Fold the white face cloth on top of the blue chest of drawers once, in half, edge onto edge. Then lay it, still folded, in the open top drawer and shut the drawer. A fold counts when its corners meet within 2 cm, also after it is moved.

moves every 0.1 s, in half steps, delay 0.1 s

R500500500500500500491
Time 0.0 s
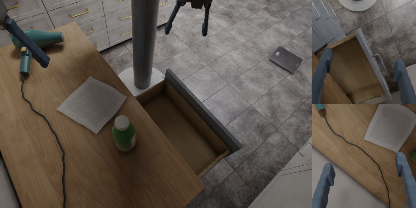C561 R421597329500600500600500502124e490547374 L539615389500600500600500502124e609530428

R504510492498490501500
R509526480497474503476
R517550461492452506500
R526572443490432510464
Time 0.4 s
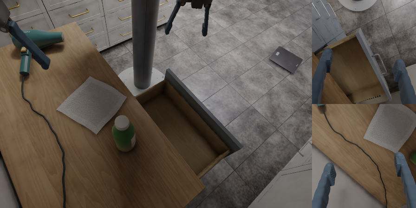C561 R423600326499600498599501513100e491550374 L539615389500600500600500502124e609530428

R532586431487418513500
R534592424487410513484
R534596421486408511500
R534598421486406511484
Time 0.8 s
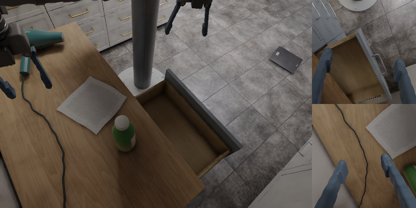C561 R427612316495600492586509550069e494561374 L539615389500600500600500502124e609530428

R537598422484406513500
R537598422484406513491
R535588428486414511500
R528576439486426508500
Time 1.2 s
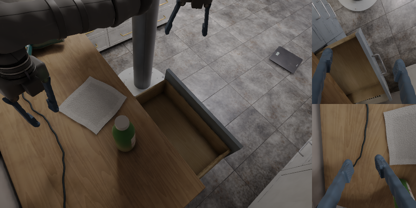C561 R433629303496598481545519588045e493579375 L539615389500600500600500502124e609530428

R520554458489448506500
R511530476493470503500
hold
hold
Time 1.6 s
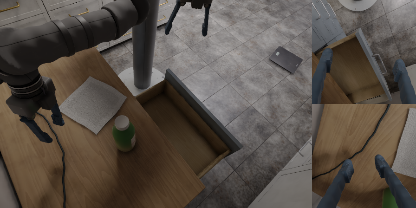C561 R436635298498597476523524594045e491585376 L539615389500600500600500502124e609530428

hold
hold
hold
Re487530503
Re474556506
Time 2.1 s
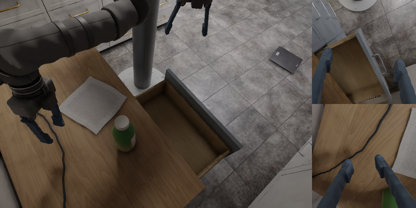C561 R436636297498597476523524594045e491585376 L539615389500600500600500502124e609530428

Re462576507
Re453578509
Re448576508
Re442572508
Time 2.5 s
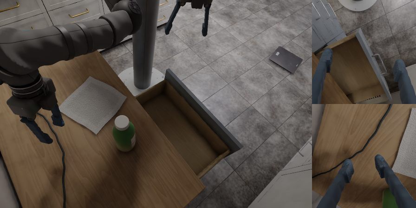C561 R436635297498597476523524594045e487595377 L539615389500600500600500502124e609530428

Re438568509
Re435562508
R500502500e432556508
Re429550508
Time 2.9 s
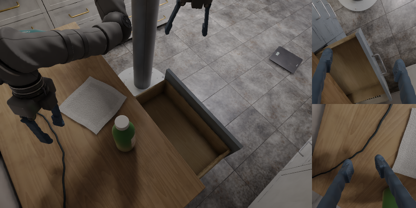C561 R436635297497597476523524594045e475608378 L539615389500600500600500502124e609530428

Re427546508
Re424540507
Re419536508
Re427528508
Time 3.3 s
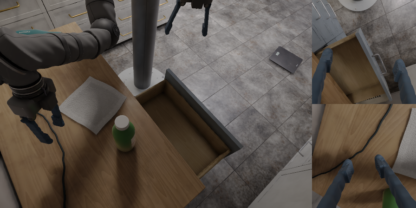C561 R436635297497597476523524594045e463615380 L539615389500600500600500502124e609530428

hold
hold
hold
hold
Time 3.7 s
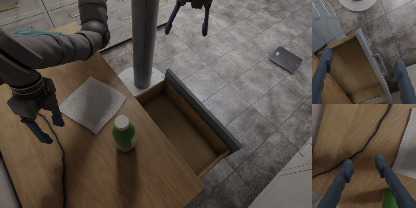C561 R436636297498597476523524594045e457617380 L539615389500600500600500502124e609530428

hold
hold
R499498498e490500500
R498492491497500500500e476502499
R495482484493500501500e450504499
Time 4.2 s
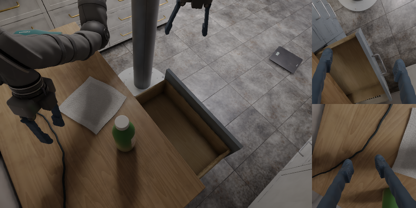C561 R436635297498597476523524594045e457617380 L539615389500600500600500502124e609530428

R495476478490500500500e423504500
R497478480490500500500e397502503
R501490489494500499500e381498508
R505506503502498499500e375494513
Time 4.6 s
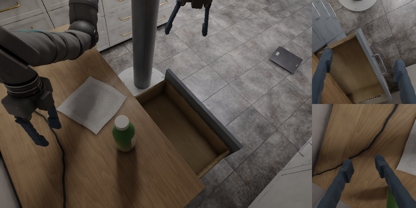C561 R435632294497596471523529593045e442618381 L539615389500600500600500502124e609530428

R507520518507498497500e384490516
R504526525510500497500e404490515
R502524522509500498500e436492513
R501514514506500498500
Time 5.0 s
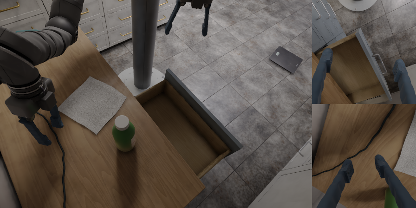C561 R436635296497597474523526594045e427617383 L539615389500600500600500502124e609530428

hold
R500502503
hold
hold
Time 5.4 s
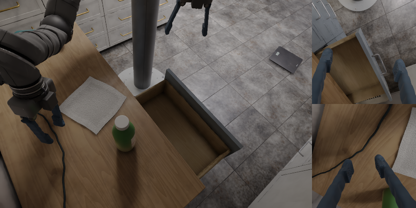C561 R436636297498597476523524594045e425616383 L539615389500600500600500502124e609530428

hold
Re476490502
Re446474503
Re418458504
Re410446506
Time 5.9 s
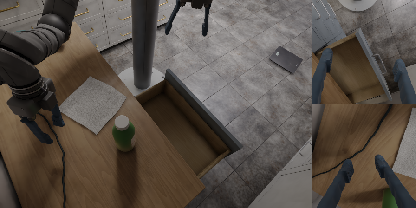C561 R436636297498597476523524594045e422615383 L539615389500600500600500502124e609530428

Re411438504
Re418432504
Re426428503
Re433426503
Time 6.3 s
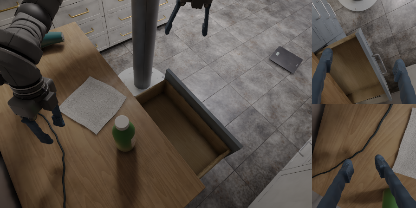C561 R436635297497597476523524594045e406603384 L539615389500600500600500502124e609530428

Re440424502
R498500501e449426500
Re457426501
Re464430500
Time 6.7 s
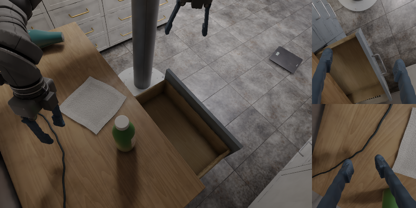C561 R436636297497597476523524594045e397592383 L539615389500600500600500502124e609530428

Re469432499
Re474434500
Re479436499
Re483438498
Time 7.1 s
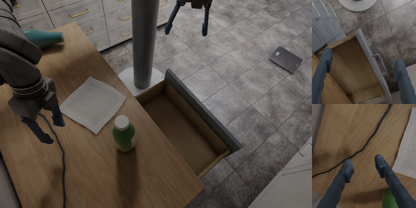C561 R436636297498597476523524594045e393581383 L539615389500600500600500502124e609530428

Re488440497
Re490442498
Re493444498
Re496446498
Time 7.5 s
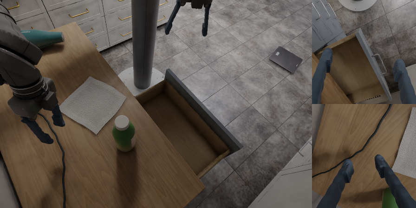C561 R436636297498597476523524594045e391572383 L539615389500600500600500502124e609530428

Re497446497
Re500446497
Re503446497
Re505446496
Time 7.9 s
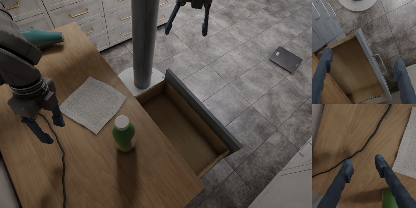C561 R436636297498597476523524594045e391566382 L539615389500600500600500502124e609530428

Re509444495
Re512444496
Re513444494
hold
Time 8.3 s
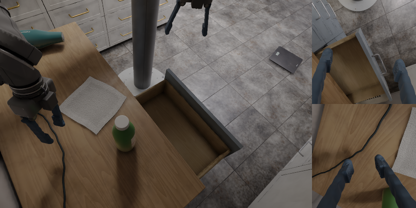C561 R436636297498597476523524594045e393555382 L539615389500600500600500502124e609530428

hold
hold
hold
hold
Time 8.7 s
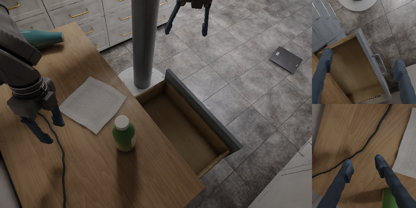C561 R436635297498597476523524594045e394552381 L539615389500600500600500502124e609530428

R506502523514508499500
R514504550527518496500
R525516582541530493500
R533532602544538491500e511508491
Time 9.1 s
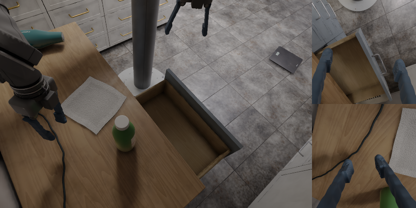C561 R437636301498599484528516595045e395552381 L539615389500600500600500502124e609530428

R533556605538542490500
R531574593527538492500
R520582566516526495500
R513582541
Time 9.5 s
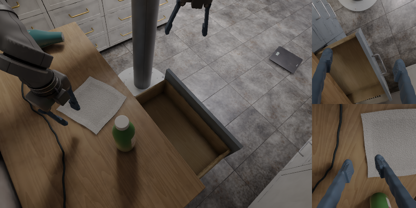C561 R442646318502600503549496587045e395555380 L539615389500600500600500502124e609530428

R505572519
R503558507
R501536502500502500500
hold
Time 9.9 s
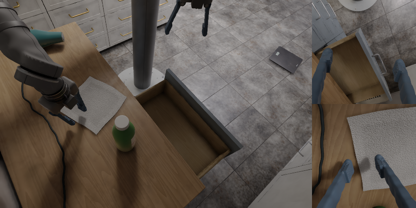C561 R443656320502600505551494586045e396559379 L539615389500600500600500502124e609530428

R500506500
hold
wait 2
R499506498
R497514497
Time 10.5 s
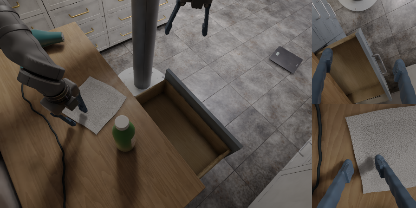C561 R443657320502600505552495585045e396559379 L539615389500600500600500502124e609530428

R497518497499498498500
R496516498
R497512500
R499510498500500500500
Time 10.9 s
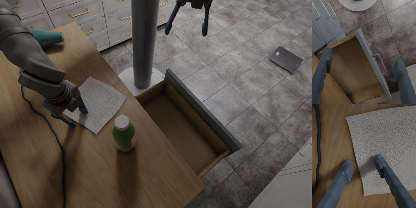C561 R443659320503600504551495586045e396560379 L539615389500600500600500502124e609530428

R500510500
R500510500
R500508500
hold
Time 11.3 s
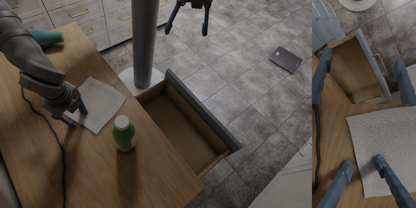C561 R443661320503600504551495586045e396561379 L539615389500600500600500502124e609530428

hold
R501506502500500500460
R503506503500500500460
R504506505500500500460
R505506506
R502504506500500500467
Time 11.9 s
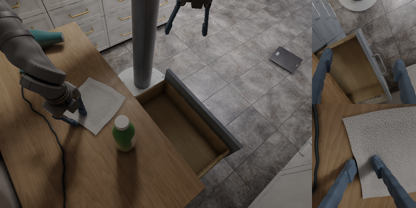C561 R443661320503600505551494586006e396561379 L539615389500600500600500502124e609530428

R502502506
R503502507
R503502507
R502502506
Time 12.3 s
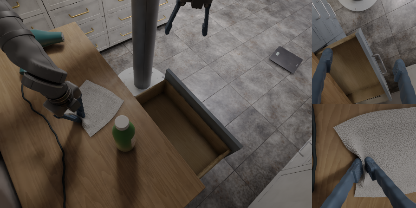C561 R443661321503600505551494586004e396561379 L539615389500600500600500502124e609530428

R502502506
hold
hold
hold
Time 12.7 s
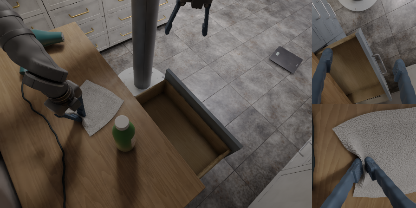C561 R444661322503600505551494586004e396561379 L539615389500600500600500502124e609530428

hold
R501486502
R504468505
R509446511
R512428518
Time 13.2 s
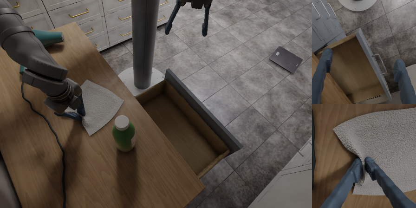C561 R444657323503600505551494586004e395560380 L539615389500600500600500502124e609530428

R519424531
R527428543
R535444557503498500500
R541464567504498499500
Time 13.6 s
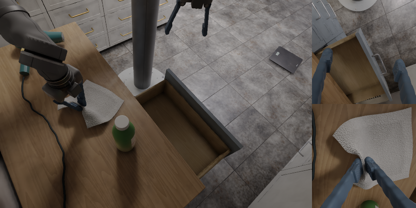C561 R448646329503600504551495586004e391555383 L539615389500600500600500502124e609530428

R543494570e493488508
R542520569
R536548558
R529564546502498499500
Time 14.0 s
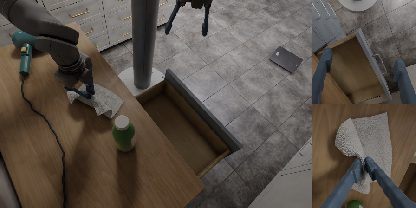C561 R455647339503600506551493586004e390554384 L539615389500600500600500502124e609530428

R519568531
R511560520502498499511
R506538511
R503516503500500500522
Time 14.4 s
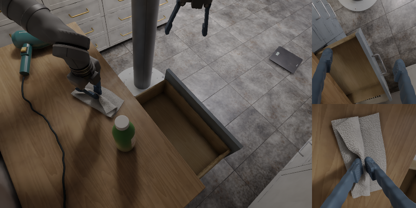C561 R457657343504600507550492586004e392558382 L539615389500600500600500502124e609530428

R500500500
R500492500500500500522
R499480498
R497468497497500500505
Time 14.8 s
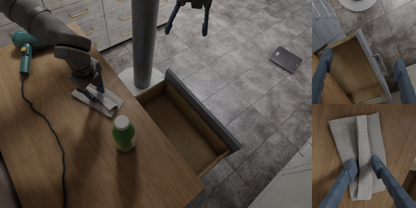C561 R457656343504600507550492586030e392558382 L539615389500600500600500502124e609530428

R499456496494500502500
R500452497493500503519
R507474502491500505500
R510504510489500506500e503508497
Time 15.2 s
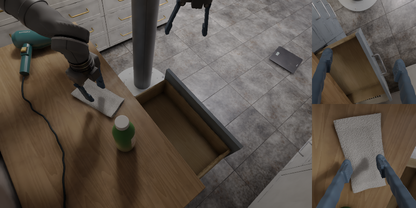C561 R457650343503600504550495587054e390556384 L539615389500600500600500502124e609530428

R510528510491500508500e507516492
R509534508
R504526505
hold
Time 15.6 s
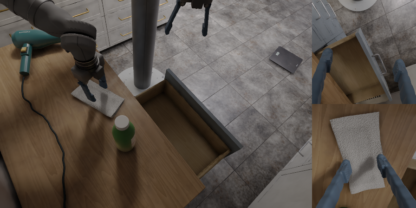C561 R458654344499600500550501587054e391558383 L539615389500600500600500502124e609530428

R500506500
hold
hold
hold
R500512497502500499500
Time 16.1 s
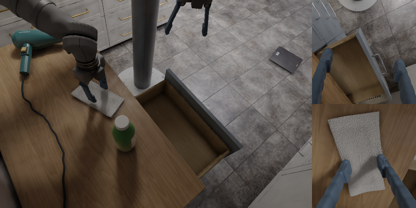C561 R458655344499600499550501587054e391558383 L539615389500600500600500502124e609530428

R501522494
R501528494
R500528497500500497500
R502520499
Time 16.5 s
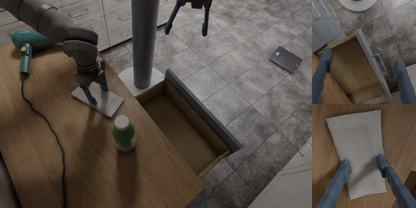C561 R459658344500600500550500587054e392560382 L539615389500600500600500502124e609530428

R500514500500500500490
R498508501500500500490
R497508503500500500490
R498508501500500500490
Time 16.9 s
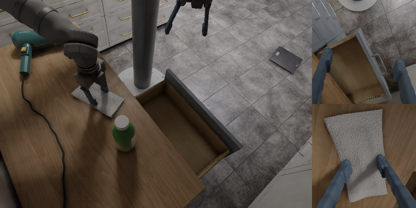C561 R459659343500600500550500587044e392560382 L539615389500600500600500502124e609530428

R498506501500500500490
R498506501500500500490
R497506503500500500490
R498506501502500499490
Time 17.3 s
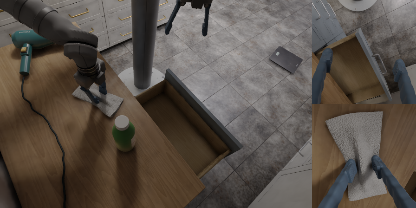C561 R458660344500600500550500587024e392560382 L539615389500600500600500502124e609530428

R500506500502500499490
R500506500501500502490
R501506502501500502492
R501504502500500500493
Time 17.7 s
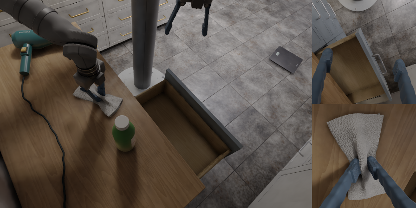C561 R458660343500600500550500587010e392560382 L539615389500600500600500502124e609530428

R501504502500500500495
R501504502500500500495
R501504502500500500495
hold
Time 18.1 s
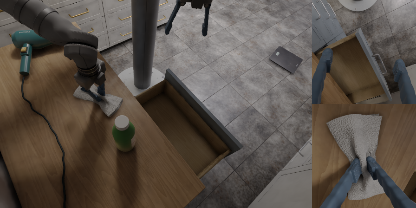C561 R459660343500600500550500587009e392560382 L539615389500600500600500502124e609530428

R498500501 L503502497500500500489
R498486501 L517514489495500504500
R498466501500502500500 L535530480491500508468
R501438502 L561552467485500510500
R506418501500504500500 L582568455480500513460
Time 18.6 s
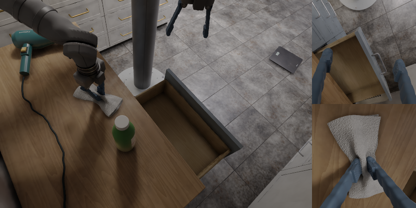C561 R458657344501600500551500586009e391559383 L542618387498600497600502502121e614533430

R517412502503506500500 L594578448476500514461
R535420502503506500500 L600582446473500517467
R567440503501508502500e545460469 L601584444473500517500
R599462505501510502500 L603584443473500517475
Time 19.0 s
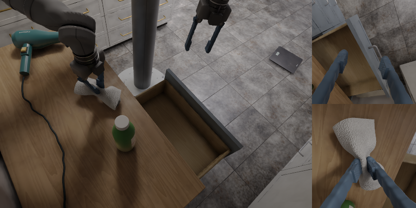C561 R461646344501600500553500585009e391555383 L554628380491599487600509501056e624541436

R629482507500514500500 L603584443473500517500
R646494509500514500500 L601584444473500517474
R654500510502514499500 L597584445473500517500
R657504510502514499500 L588586450473498517485
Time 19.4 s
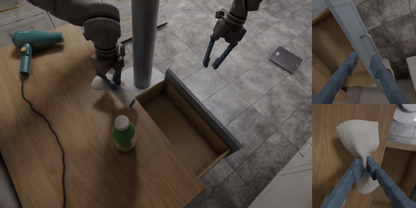C561 R481641345500600500559500581007e410549372 L571643370480594471598520499010e638557449

R658506512500514497500 L575588456476498514500
R658504509499514498500 L560590462480498511500
R660504511499516498500e650490470 L543594471488500507500
R657504510499516498500 L528596477493500503500
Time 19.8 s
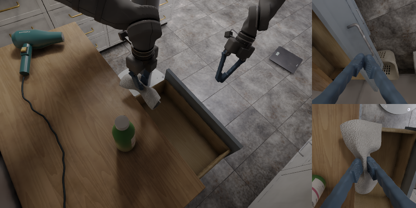C561 R503642346500600501565500576007e427548366 L582655364474588461596527497000e641567454

R652508511499516498500 L515598483
R641516510499514498500 L503600488
R614538508499512498500 L495602491
R582560506500510497500 L494600492
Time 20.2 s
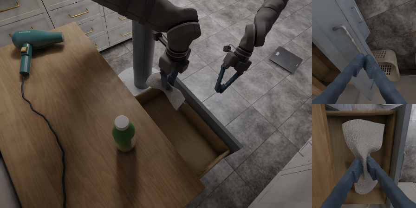C561 R529643348500600500571500570007e455549363 L585673360472587459596528496000e638579452

R548572502500508497500 L492588493
R523572500 L493572495
R508552501499504498500 L495546497
hold
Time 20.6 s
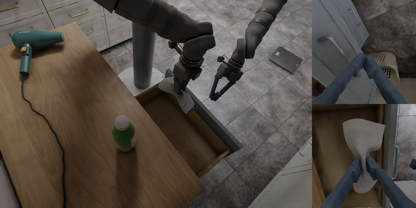C561 R537653349500600501574499567007e461555363 L584685359473587459596528496000e635585450

hold
hold
hold
hold
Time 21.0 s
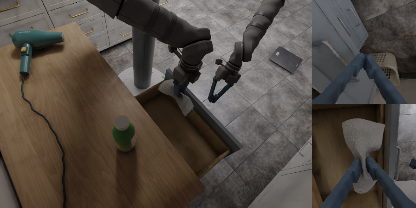C561 R538656349501600500574499567007e462557363 L584688359473587458596528496000e634587449

hold
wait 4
R499526498
R499554498
R497592497501502502500
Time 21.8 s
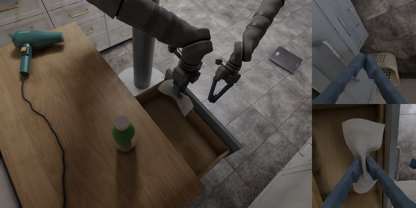C561 R537658349501600500574499567007e462560363 L584688359473587458596528496000e634587449

R496618495e525572506
R495636497
R492640493498500501500
R483630488
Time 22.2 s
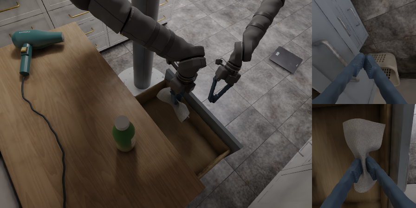C561 R537676348500600501575500566007e466572364 L584688359473587458596528496000e634587449

R473616478
R466600471
R464588468
R468572472
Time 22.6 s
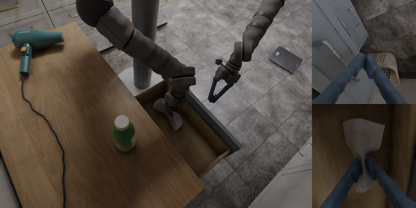C561 R534692345499600501575500567007e467582366 L584688359473587458596528496000e634587449

R477556480
R487534490
hold
R499506498
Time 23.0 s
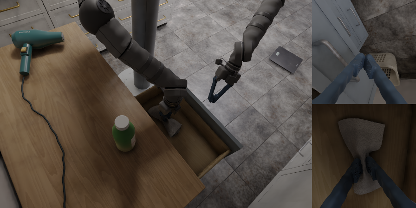C561 R529703342499600501575500567007e467590368 L584688359473587458596528496000e634587449

hold
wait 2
R500502500
R500506500
R500510500
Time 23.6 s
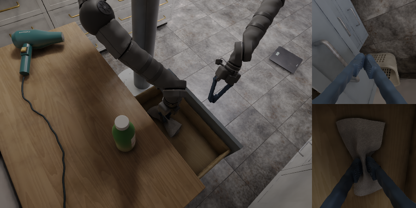C561 R529703341499600500575500567007e466590368 L584688359473587458596528496000e634587449

R500512500
R500514500
R500516500
R500518500
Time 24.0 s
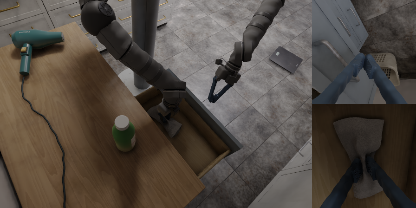C561 R529705341499600500575500567007e467592369 L584688359473587458596528496000e634587449

R500518500
R498518501
R500498500
hold
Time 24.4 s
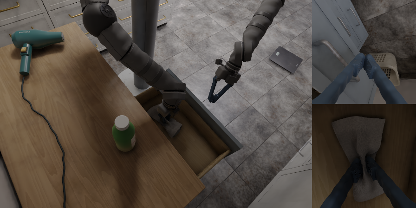C561 R529706341499600500575500567007e468593369 L584688359473587458596528496000e634587449

R500498500
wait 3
R497502503500500500519
R497502503500500500537
hold
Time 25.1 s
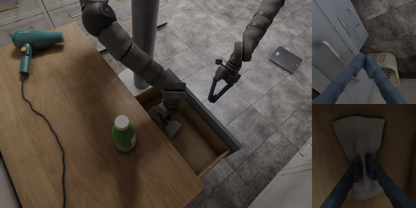C561 R529706341499600500575500567007e467593369 L584688359473587458596528496000e634587449

R500502500500500500540
R500502500500500500540
R498504501
R498504501
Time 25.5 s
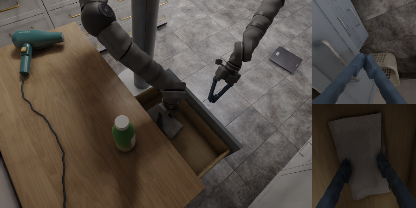C561 R529706341500600500575500567057e467592369 L584688359473587458596528496000e634587449

R500500500
R500480500
R500452500
R500416500
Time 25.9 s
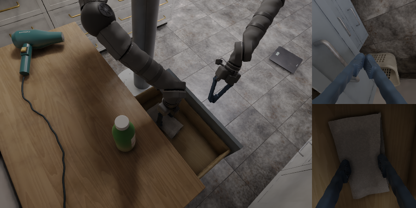C561 R529704342499600500575500567057e467592369 L584688359473587458596528496000e634587449

R502384499
R500362500507500505500e480406475
R498352501513500510500e493402482
R497346503517502515500
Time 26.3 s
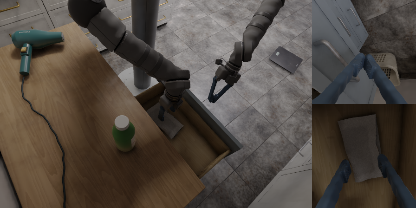C561 R529684341498600502575500567057e462577364 L584688359473587458596528496000e634587449

R498352504518500516500
R498390504
R500436503509500508500
hold
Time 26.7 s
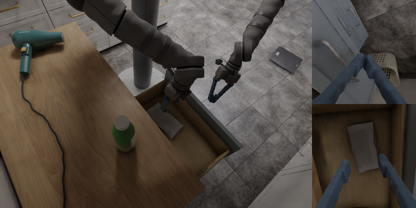C561 R529665342492599509575500566057e463566363 L584688359473587458596528496000e634587449

hold
hold
hold
R497480500 L489500493
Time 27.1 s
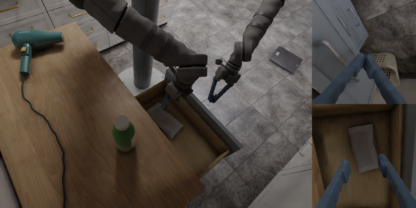C561 R529664342491599510575500566057e464566363 L584688359473587458596528496000e634587449

R493458498499500498500 L480500485
R486428498496500495500 L464500475
R476408502495500494500 L451502465
R460402517492500493500 L433500451
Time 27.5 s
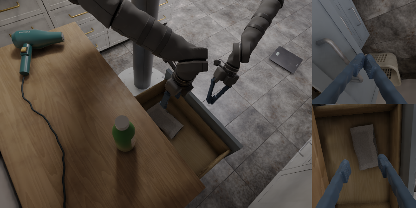C561 R527655342493599508575500566057e459560363 L580688356473587458596528496000e632588446

R442404533492500493500 L417500438
R425412550491500492500 L404500428
R415420560491500492500e377426519 L393500421
R418432558494500492500 L393500421
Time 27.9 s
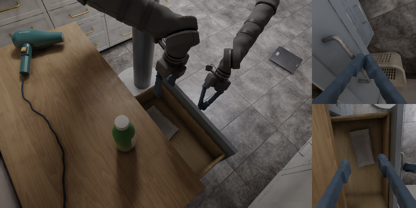C561 R517641348497600502575501566057e442548364 L566688346473587459596528496000e621590435

R433446551495500494500 L393500421
R455466533 L393500421
L393500421
L393500421
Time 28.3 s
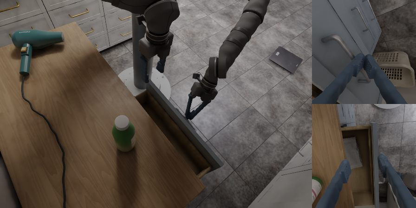C561 R508634354500600500575500566057e430542367 L550688333473587459596528496000e605593424

R497498503 L397500426
L413500439
L433500454
L448500464
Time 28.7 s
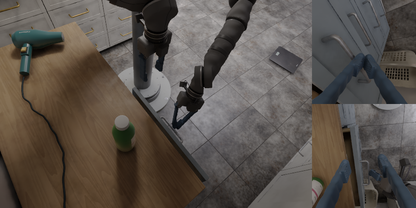C561 R508633354500600500575500566057e430542367 L537688324473587459596528496000e591595418

L458500470
L464502475
L475500482
L499498498
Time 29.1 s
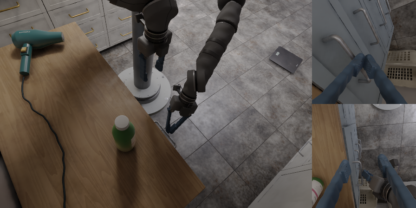C561 R508633354500600500575500566057e430542367 L530688319473587459596528496000e578597415

L525490516500500500510
L554476536500500500509
L570458549500500500540
L572434555500500500540
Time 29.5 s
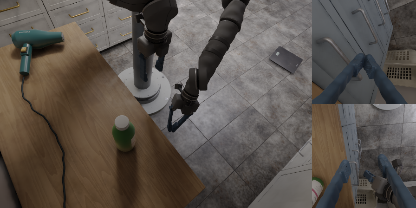C561 R508633354500600500575500566057e430542367 L535685323473587458596528496010e589594417

L567412552500500500540
L555408543501500502540
L543418535501500502540
L527444522501500502540
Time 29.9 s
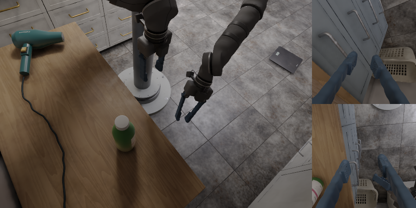C561 R508633354500600500575500566057e430542367 L545672330473586458596528496048e605583421

L514468512503500500522
hold
hold
L501500502500502500500
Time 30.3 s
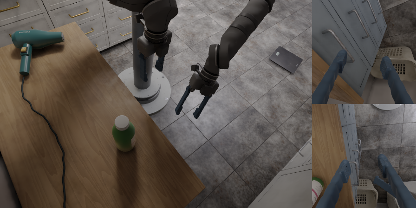C561 R508633354500600500575500566057e430542367 L547668331473587458596528496070e608580422

L500500500
hold
hold
hold
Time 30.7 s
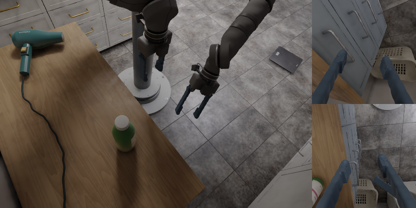C561 R508633354500600500575500566057e430542367 L547668331473587458596528496070e608580422

hold
hold
hold
hold
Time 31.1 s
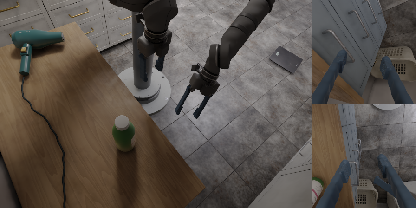C561 R508633354500600500575500566057e430542367 L547668331473587458596528496070e608580422

hold
hold
hold
hold
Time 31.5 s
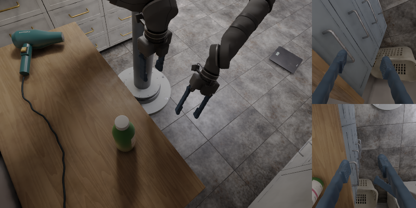C561 R508633354500600500575500566057e430542367 L547668331473587458596528496070e608580422

done
